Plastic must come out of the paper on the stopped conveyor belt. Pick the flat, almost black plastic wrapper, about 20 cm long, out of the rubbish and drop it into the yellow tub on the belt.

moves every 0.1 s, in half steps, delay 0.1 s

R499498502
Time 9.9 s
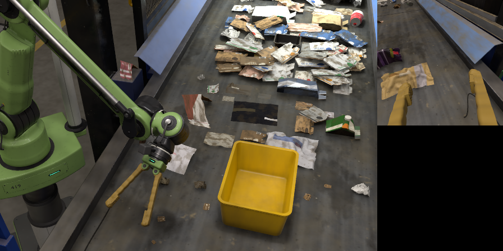C539 R454722431452552429414487549096e382612534

R507500513500496500500
R518504530500490500500
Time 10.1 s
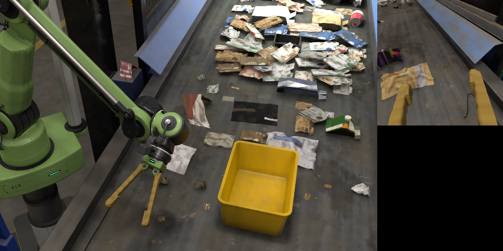C539 R454722431452552429414487549096e382612534

R533510552503484499500
R545514568503478499500
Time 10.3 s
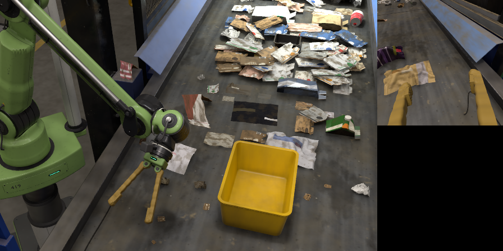C539 R456723434455552427412487545096e382612536

R557516581503472499500
R562518591503468499500
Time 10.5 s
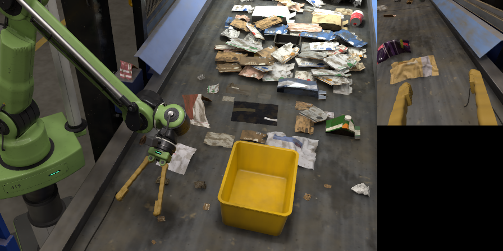C539 R460725440460553425409487539096e382611538

R564520596504464497500
R566520597504464497500
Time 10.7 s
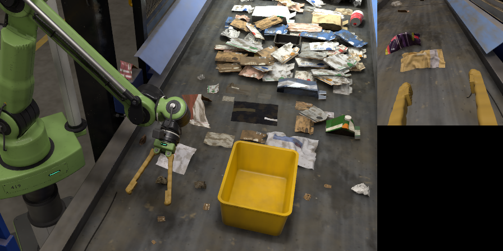C539 R468727451471553420404487526096e382611541

R565520599504464497500
R567520600504462500500
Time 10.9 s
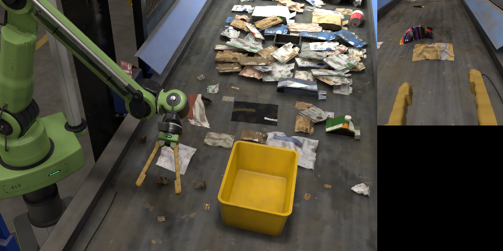C539 R475729461482554418402487513096e382610545

R565520603504462500500
R563518602505462498500
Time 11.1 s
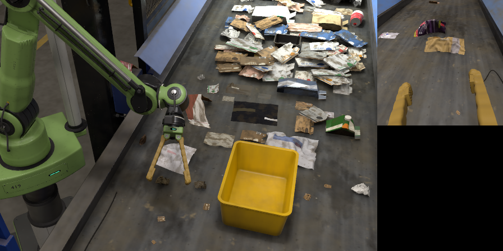C539 R482732471493555417401487499096e382610548

R565518603505460498500
R563516602507460499500
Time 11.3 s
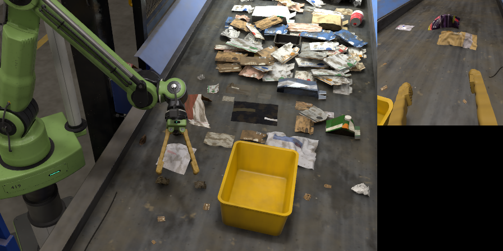C539 R487733479501556417401487490096e382610551

R565516603507460499500
R564516605507460499500
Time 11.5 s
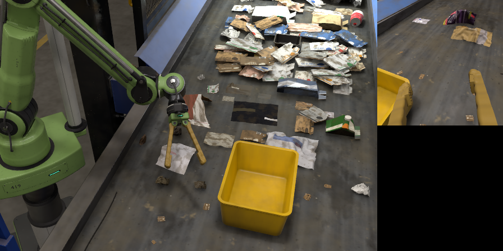C539 R493735489513557419404487476096e381610553

R561514606506462501500
R558514607506462501500
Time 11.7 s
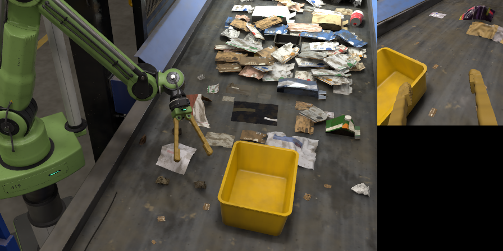C539 R500737500524558422408488462096e381610556

R560514607507460499500
R559514609507460499500
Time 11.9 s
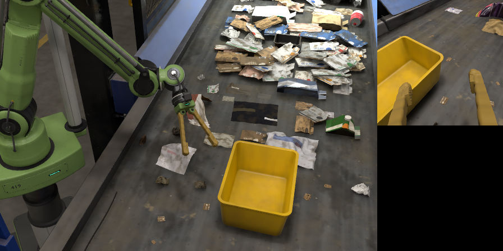C539 R507739513536560428416488448096e382610558

R559512609507460499500
R559512609507462499500
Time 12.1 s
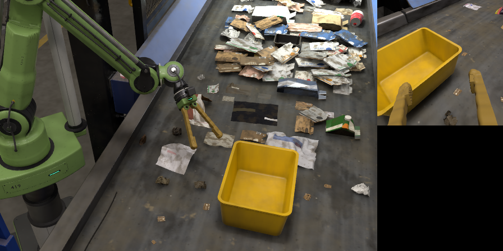C539 R513740524545561435423489437096e382610560

R557510610507462499500
R557510610507462499500
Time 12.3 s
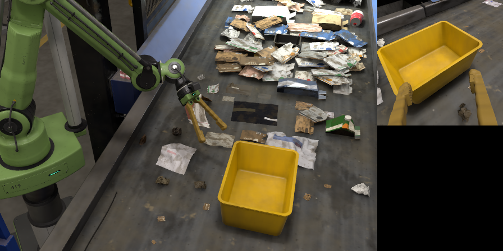C539 R519741535553563443432490427096e383611562

R557510610507464499500
R556510607505466498500
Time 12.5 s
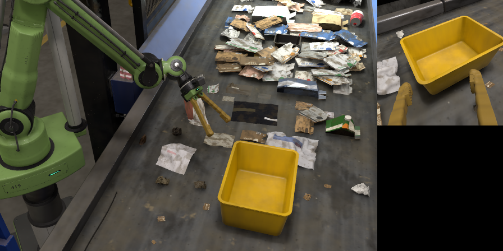C539 R525743546560564451442492419096e385611564

R556514607505466498500
R555514609505466498500
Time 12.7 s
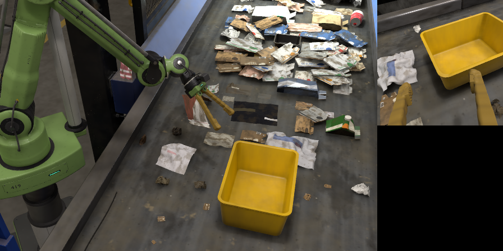C539 R531744557565564459452493413096e387612566

R556516607505470498500
R557520610505470498500
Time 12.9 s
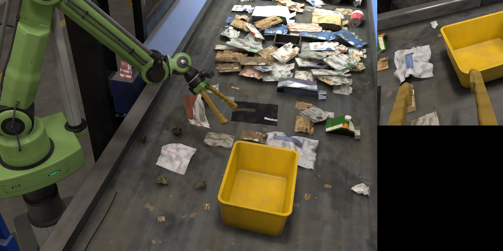C539 R536745568569564468462495408096e391614568

R556526607505472498500
R553530604505474498500
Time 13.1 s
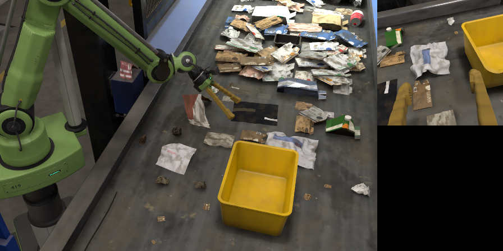C539 R542748579572564476471496404096e395616571

R553536604504474500500
R552540601504476500500
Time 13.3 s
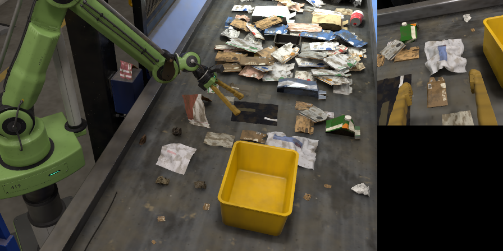C539 R548751590575564483479497402096e400619574

R550546597503478499500
R550554597503480499500
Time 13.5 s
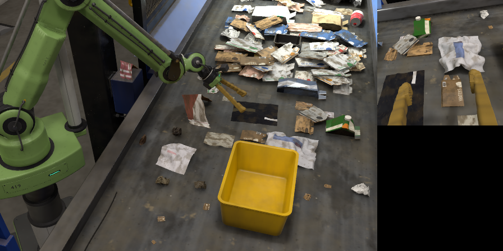C539 R552754598575565488486498401096e405623578

R544562594503482499500
R542566591502484501500
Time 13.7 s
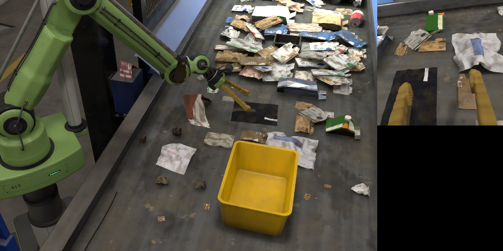C539 R558761610576564495494499400096e411628582

R536566581502486501500
R530562571502488501500
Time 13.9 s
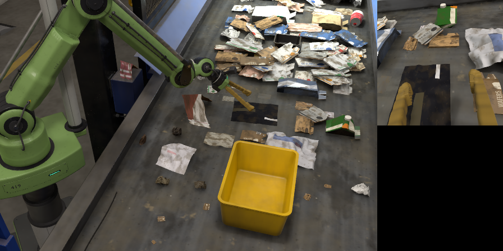C539 R563768619576565499499499400096e418634586

R522554555502490501500
R518544546502492501500
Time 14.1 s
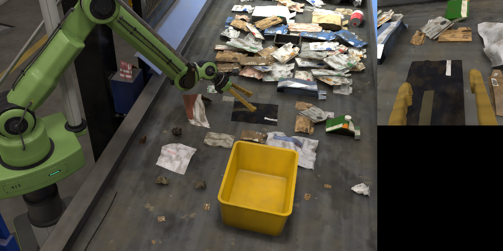C539 R566775625576564502503500400096e423640590

R511528531
R503512515
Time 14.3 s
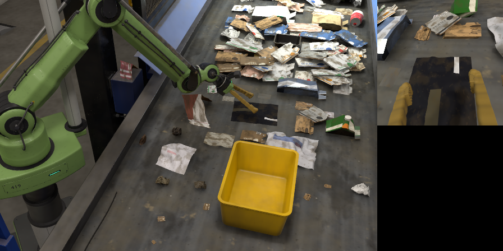C539 R567778629576565504505500400096e426644592

hold
hold
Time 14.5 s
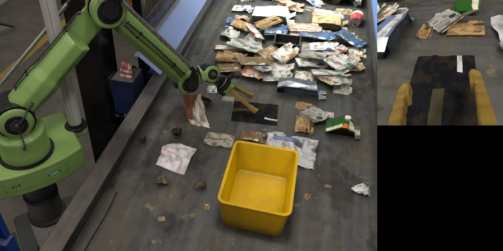C539 R568780631576565504505500400096e427646593

hold
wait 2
R498496504
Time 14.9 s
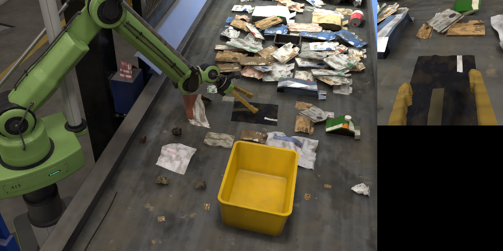C539 R568780630576565504506500400096e427646593

hold
hold
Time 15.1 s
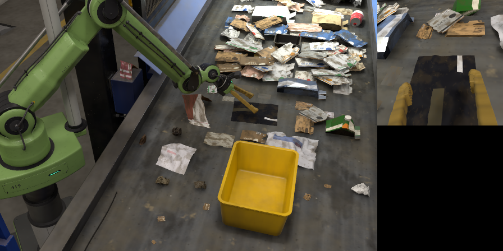C539 R568780631576565505506500400096e427645593

hold
R512512504
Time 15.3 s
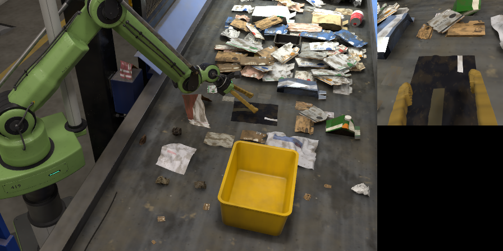C539 R568780631576565504506500400096e427645593

R523526508498498499500
R525536509
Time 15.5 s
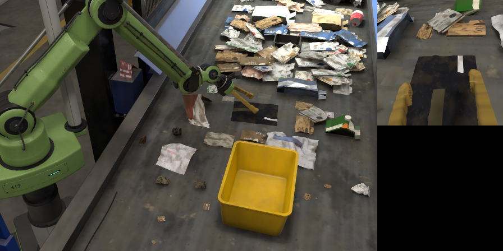C539 R569781631576565505506500400096e428646593

R516532509
R506520506
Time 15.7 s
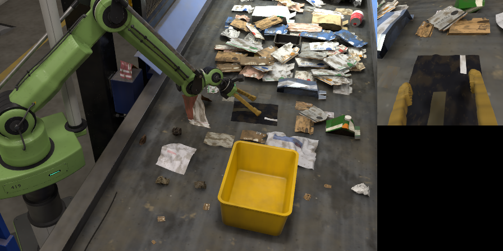C539 R572785632576564505506500400096e431650594

hold
hold
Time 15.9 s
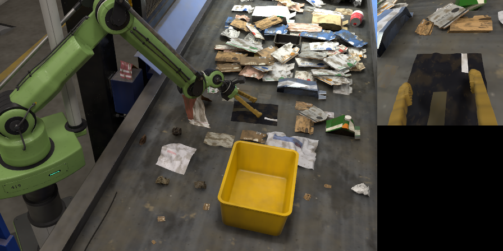C539 R573787632576564505506500400096e432652595

hold
R499500502
R499504502
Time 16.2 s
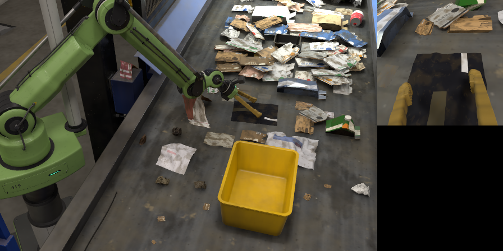C539 R572787632576565505506500400096e432652595

R499510502
R499512502
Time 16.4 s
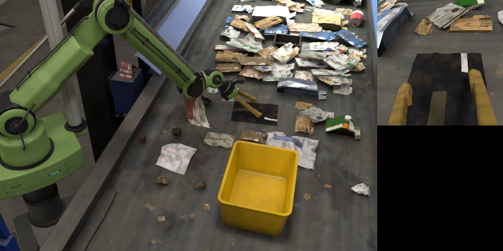C539 R572787632576564505506500400096e432652595

R499510502
R499510502
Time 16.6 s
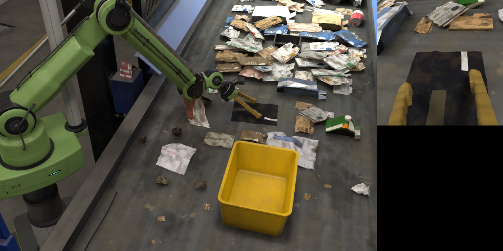C539 R572789632576564505506500400096e433653595

R499510502
R499510502
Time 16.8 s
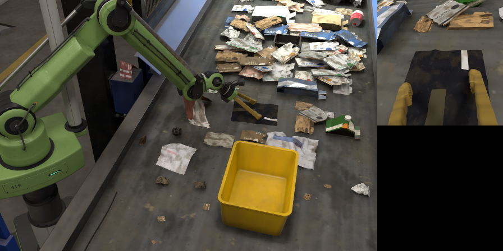C539 R572790632576564505506500400096e434654596

R499510502
R497510501
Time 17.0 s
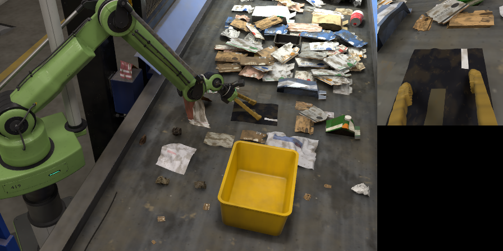C539 R572791632576564505506500400096e434655596

R499498502
hold
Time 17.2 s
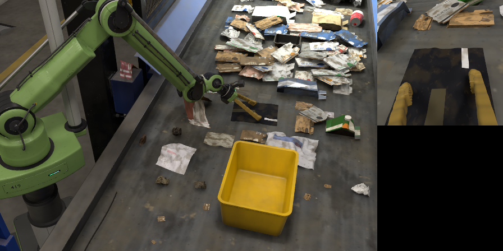C539 R572791632577564505507500400096e434655596

hold
hold
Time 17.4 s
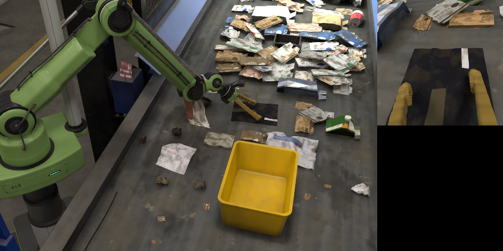C539 R572791632576564505506500400096e434655596

hold
hold
R499500502500500500490
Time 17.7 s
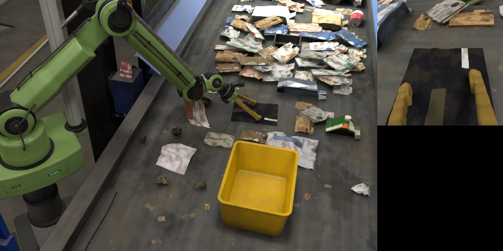C539 R572791632576565505506500400096e434655596

R499502502500500500490
R499502502500500500490
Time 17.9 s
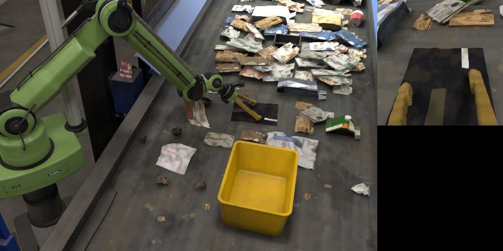C539 R572791632576564505506500400094e434655596

R499502502500500500490
R499502502500500500490
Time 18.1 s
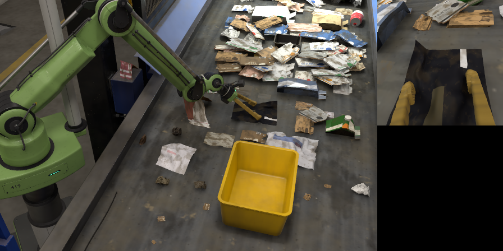C539 R572791632576564505507500400087e434655596

R501502503500500500490
R501502503500500500490
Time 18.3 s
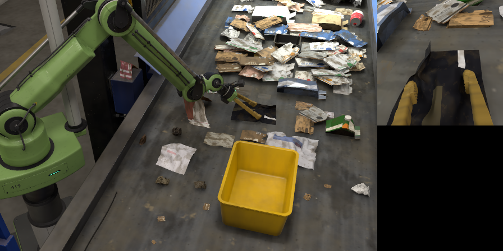C539 R572791632576564505507500400076e434655596

R501504503500500500490
R499504502500500500490
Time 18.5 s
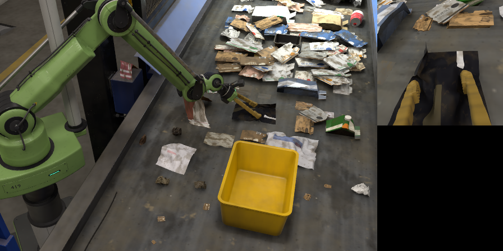C539 R572791632576564505507500400070e434655596

R499504502499500502490
R501504503499500502490
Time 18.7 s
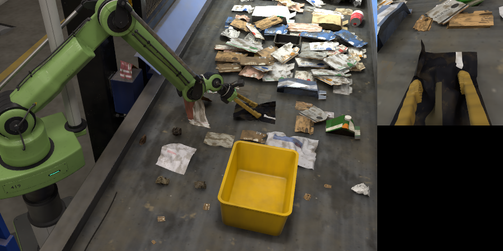C539 R572791632577564505507500400060e434655596

R501504503500502500490
R502504501500502500490
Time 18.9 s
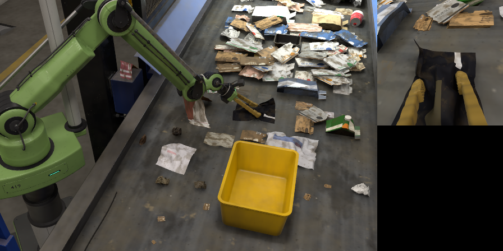C539 R572790632576565505507500400052e434654596

R501504503500500500490
R501504503500500500490
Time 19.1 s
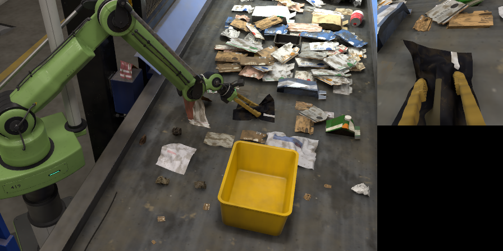C539 R572790632576564504506500400045e434654596

R500504500500500500490
R499504502499500502490
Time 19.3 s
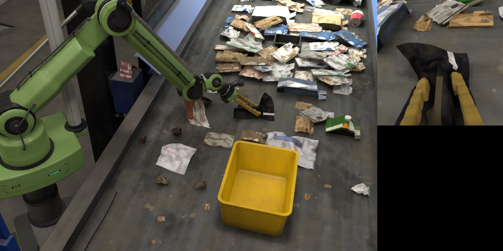C539 R572790632577564505506500400035e434654596

R500506500499500502490
R501506503500500500490
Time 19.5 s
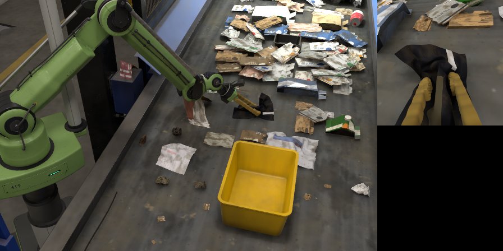C539 R572790632576564505506500400028e434654596

R502506501500500500490
R502506501499500502490
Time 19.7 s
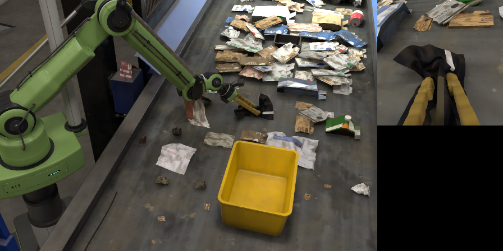C539 R572790632577564505506500400018e434654596

R500506500499500502492
R500506500500500500493
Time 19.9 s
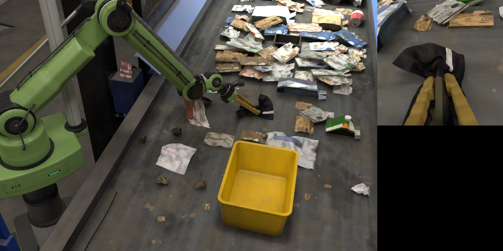C539 R572790632576565505506500400011e434654596

R500506500500500500495
R501504503
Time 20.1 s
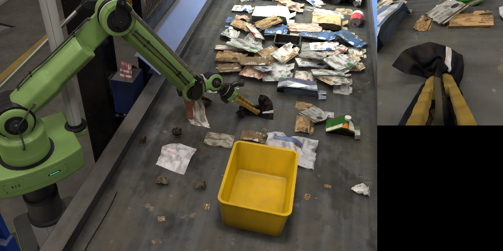C539 R572790632577564505507500400005e434654596

R501492503
R500476500
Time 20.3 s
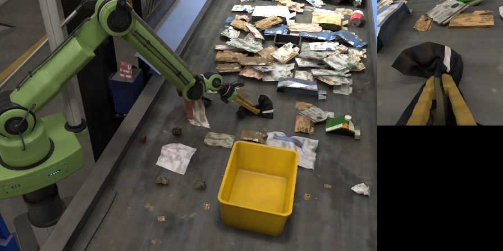C539 R572790632576564505507500400003e434654596

R499452497
R499436497
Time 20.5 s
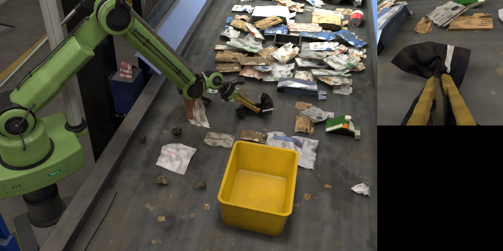C539 R572787632576565505506500400002e433653595

R498424495
R496422491500502500500
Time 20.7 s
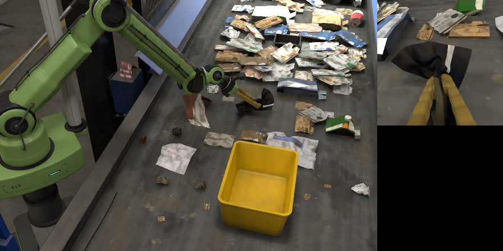C539 R572782631576565505506500400002e430649594

R496428486
R498444487
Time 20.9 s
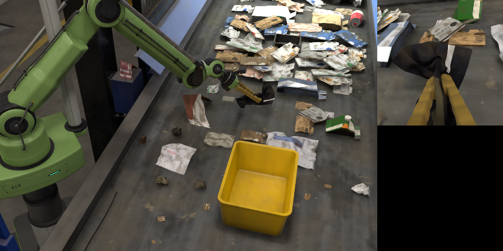C539 R572772630576565504506500400002e426644592

R499466493
hold
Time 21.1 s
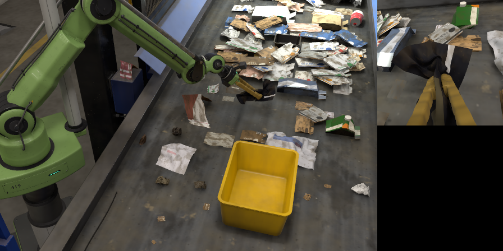C539 R572767628576565504506500400002e423640590

hold
hold
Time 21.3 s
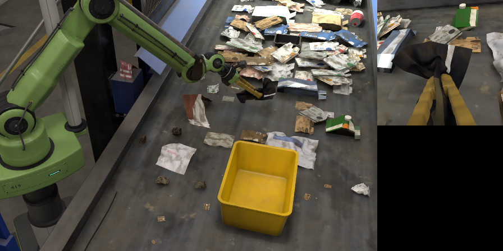C539 R572766628576565504506500400002e422639589

R496484486
R496466470500504500500
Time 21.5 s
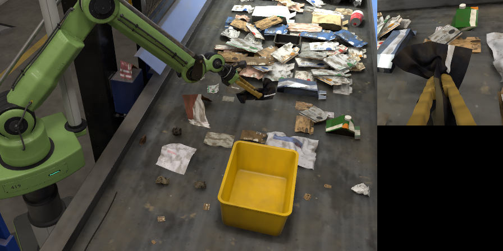C539 R572766628576565504506500400002e422639589

R491454450500508500500
R489452435500510500500
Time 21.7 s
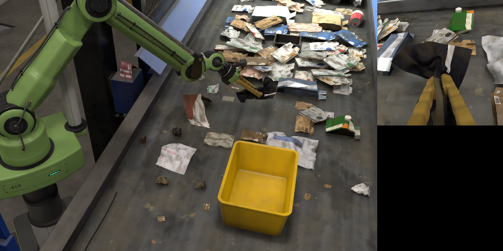C539 R571762624576565503504500400002e421637588

R488448416500512500500
R486450404501516503500
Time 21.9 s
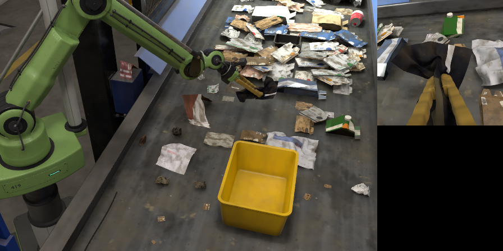C539 R571758619576565501501500400002e418633584

R485456397501520503500
R485460394499520502500
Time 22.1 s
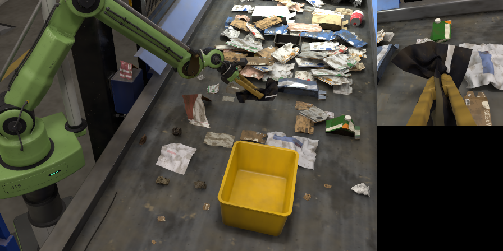C539 R569753609575566498496501400002e414629580

R485466392499520502500
R485470389499522502500
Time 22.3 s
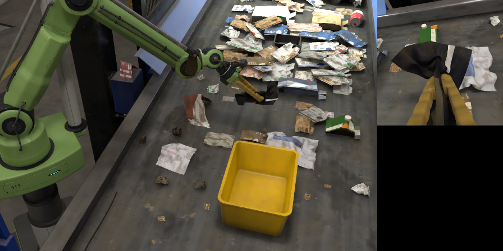C539 R567748594574567491488501401002e410626576

R485472389499524502500
R484476391499524502500
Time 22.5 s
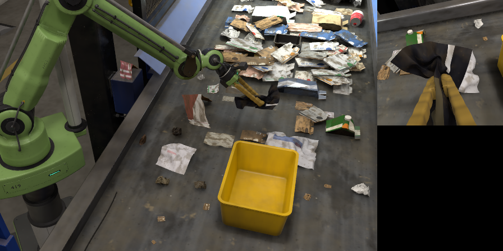C539 R566745583573567486480501402002e408623572

R485478389499524502500
R484480387499524502500
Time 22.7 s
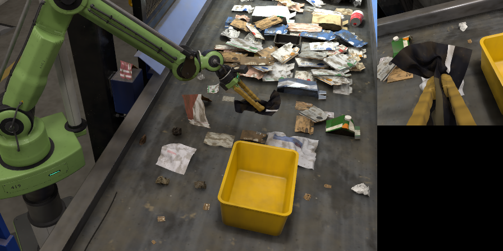C539 R564743571571568480472501404002e405622569

R485484389499524502500
R484486391499524502500
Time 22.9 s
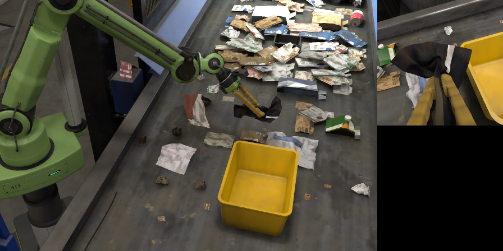C539 R563741559568568475464501407002e404620565

R483490389499522502500
R484494387499520502500
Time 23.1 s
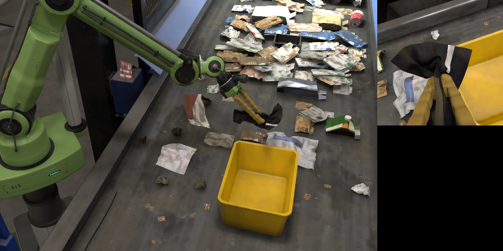C539 R561740548566569469457501410002e402619562

R484498387499518502500
R483504389499516502500
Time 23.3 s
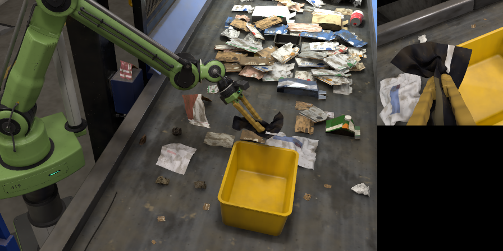C539 R560739538564569466452501412002e402619559

R485514389499514502500
R486528395499510502500
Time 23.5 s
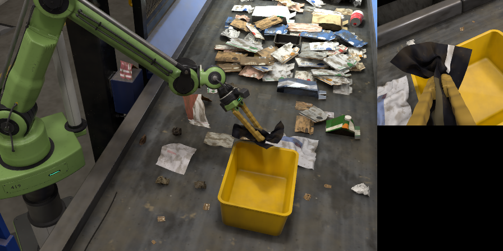C539 R558740524561570462447501416002e402619556

R486550408
R488570425
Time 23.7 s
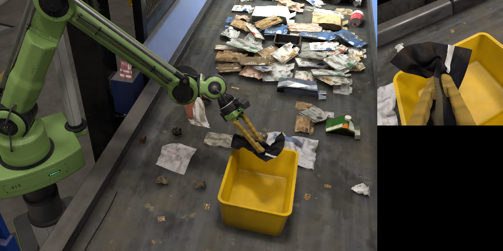C539 R557744513559570461444501417002e403619552

R493582453
R497582476
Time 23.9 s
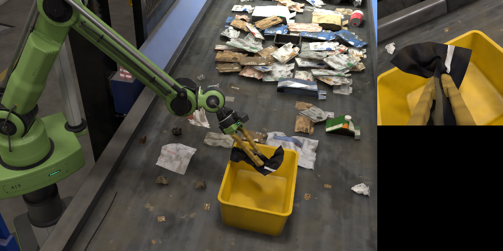C539 R556750507559570461444501417002e407622549

R498568492
R498554499
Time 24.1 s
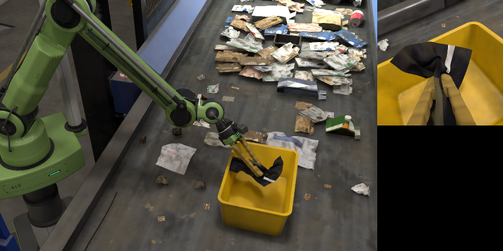C539 R556759504560570460444501417002e412625547

R499528502
R498508504
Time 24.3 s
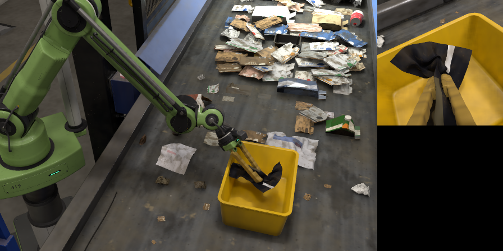C539 R555766503559570460444500417002e416628546

hold
hold
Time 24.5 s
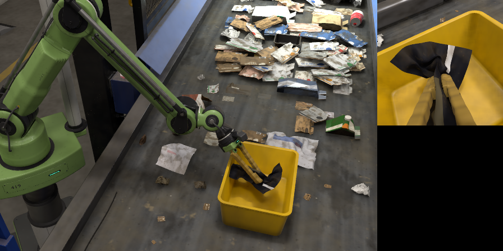C539 R555766503559570460444500417002e417629546

hold
hold
R501498503500502500540
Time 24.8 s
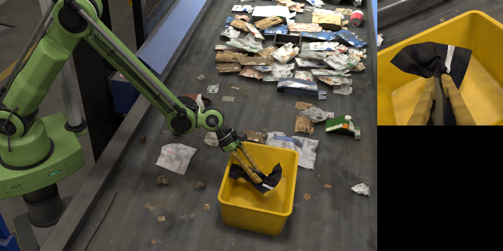C539 R555766503559570460444500417002e416629546

R501498503500502500540
R499498502500500500540
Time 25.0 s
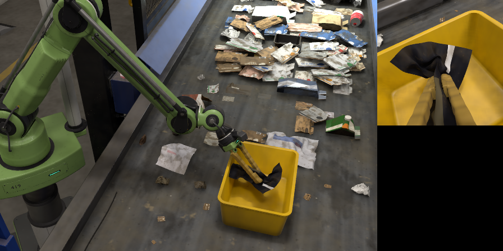C539 R555766503559570460443500418002e417629546

R497498501500500500540
R499498502500500500540
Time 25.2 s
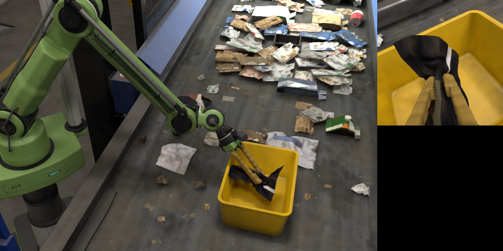C539 R555766503559570460443500418014e417629546

R501498503500500500535
R499498502
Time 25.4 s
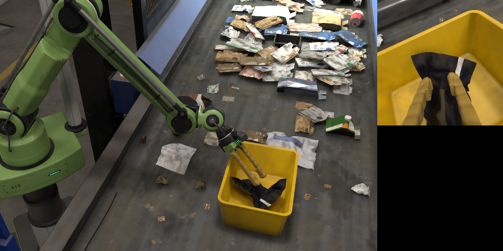C539 R555766503559570460443500418031e417629546

hold
hold
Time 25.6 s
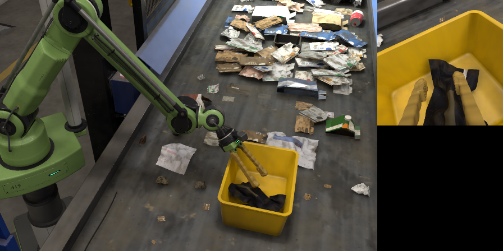C539 R555766503559570460443500418049e417629546

hold
R497490505498500499540
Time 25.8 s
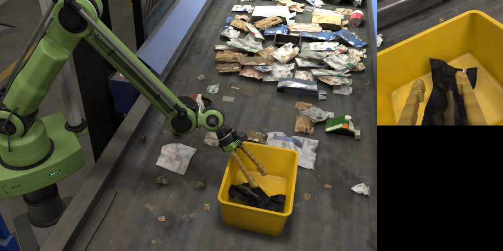C539 R555766503559570460443500418053e417629546

R493476508498500499540
R488454509500500500539
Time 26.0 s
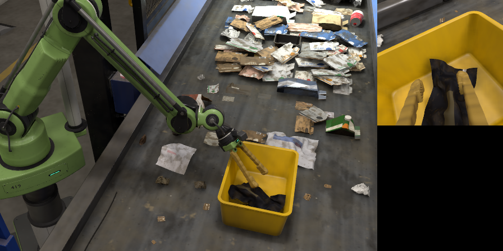C539 R555765504559570460443500418061e416628546

R483436511
R474422518
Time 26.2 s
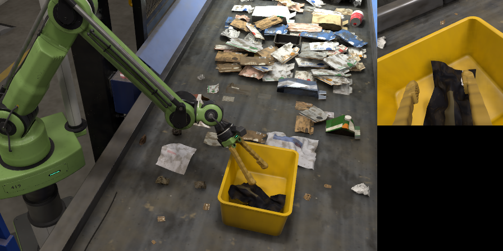C539 R554760504559570460443500418078e413626547

R469414524
R465412527
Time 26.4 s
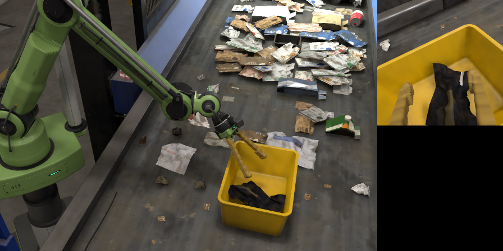C539 R551752506559570460443500418095e407622548

R461412531
R461422531
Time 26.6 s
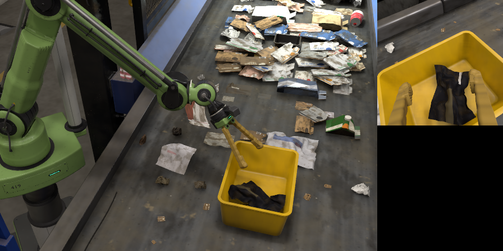C539 R547743509559571460443500418096e399617550

R465436527500502500500
R474456518
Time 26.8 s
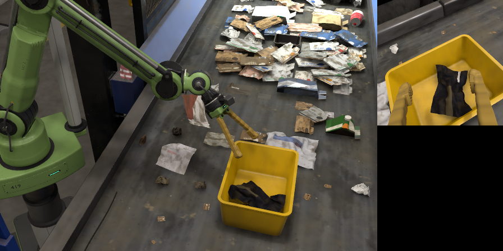C539 R544736511559570460443500418096e391613552

hold
R497496505
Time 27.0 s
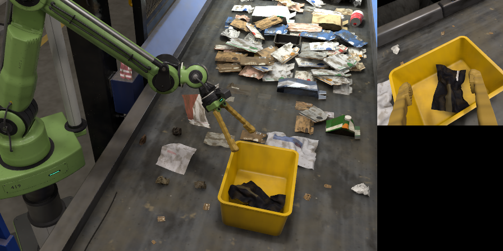C539 R541731513558571460443500418096e386611552

R501500503
hold
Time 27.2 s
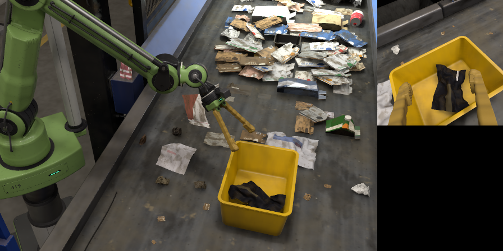C539 R541731513558571460443500418096e385611553

hold
hold
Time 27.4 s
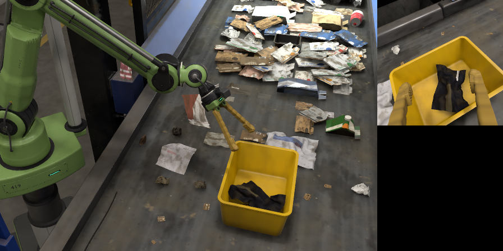C539 R541731513558571460443500418096e385611553

hold
hold
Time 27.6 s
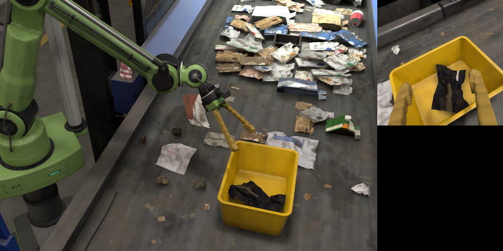C539 R541731513558571460443500418096e385611553

hold
hold
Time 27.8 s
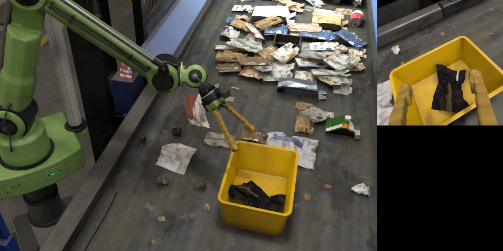C539 R541731513558571460443500418096e385611553

hold
hold
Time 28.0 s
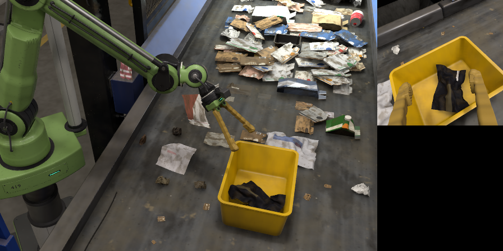C539 R541731513558571460443500418096e385611553

done
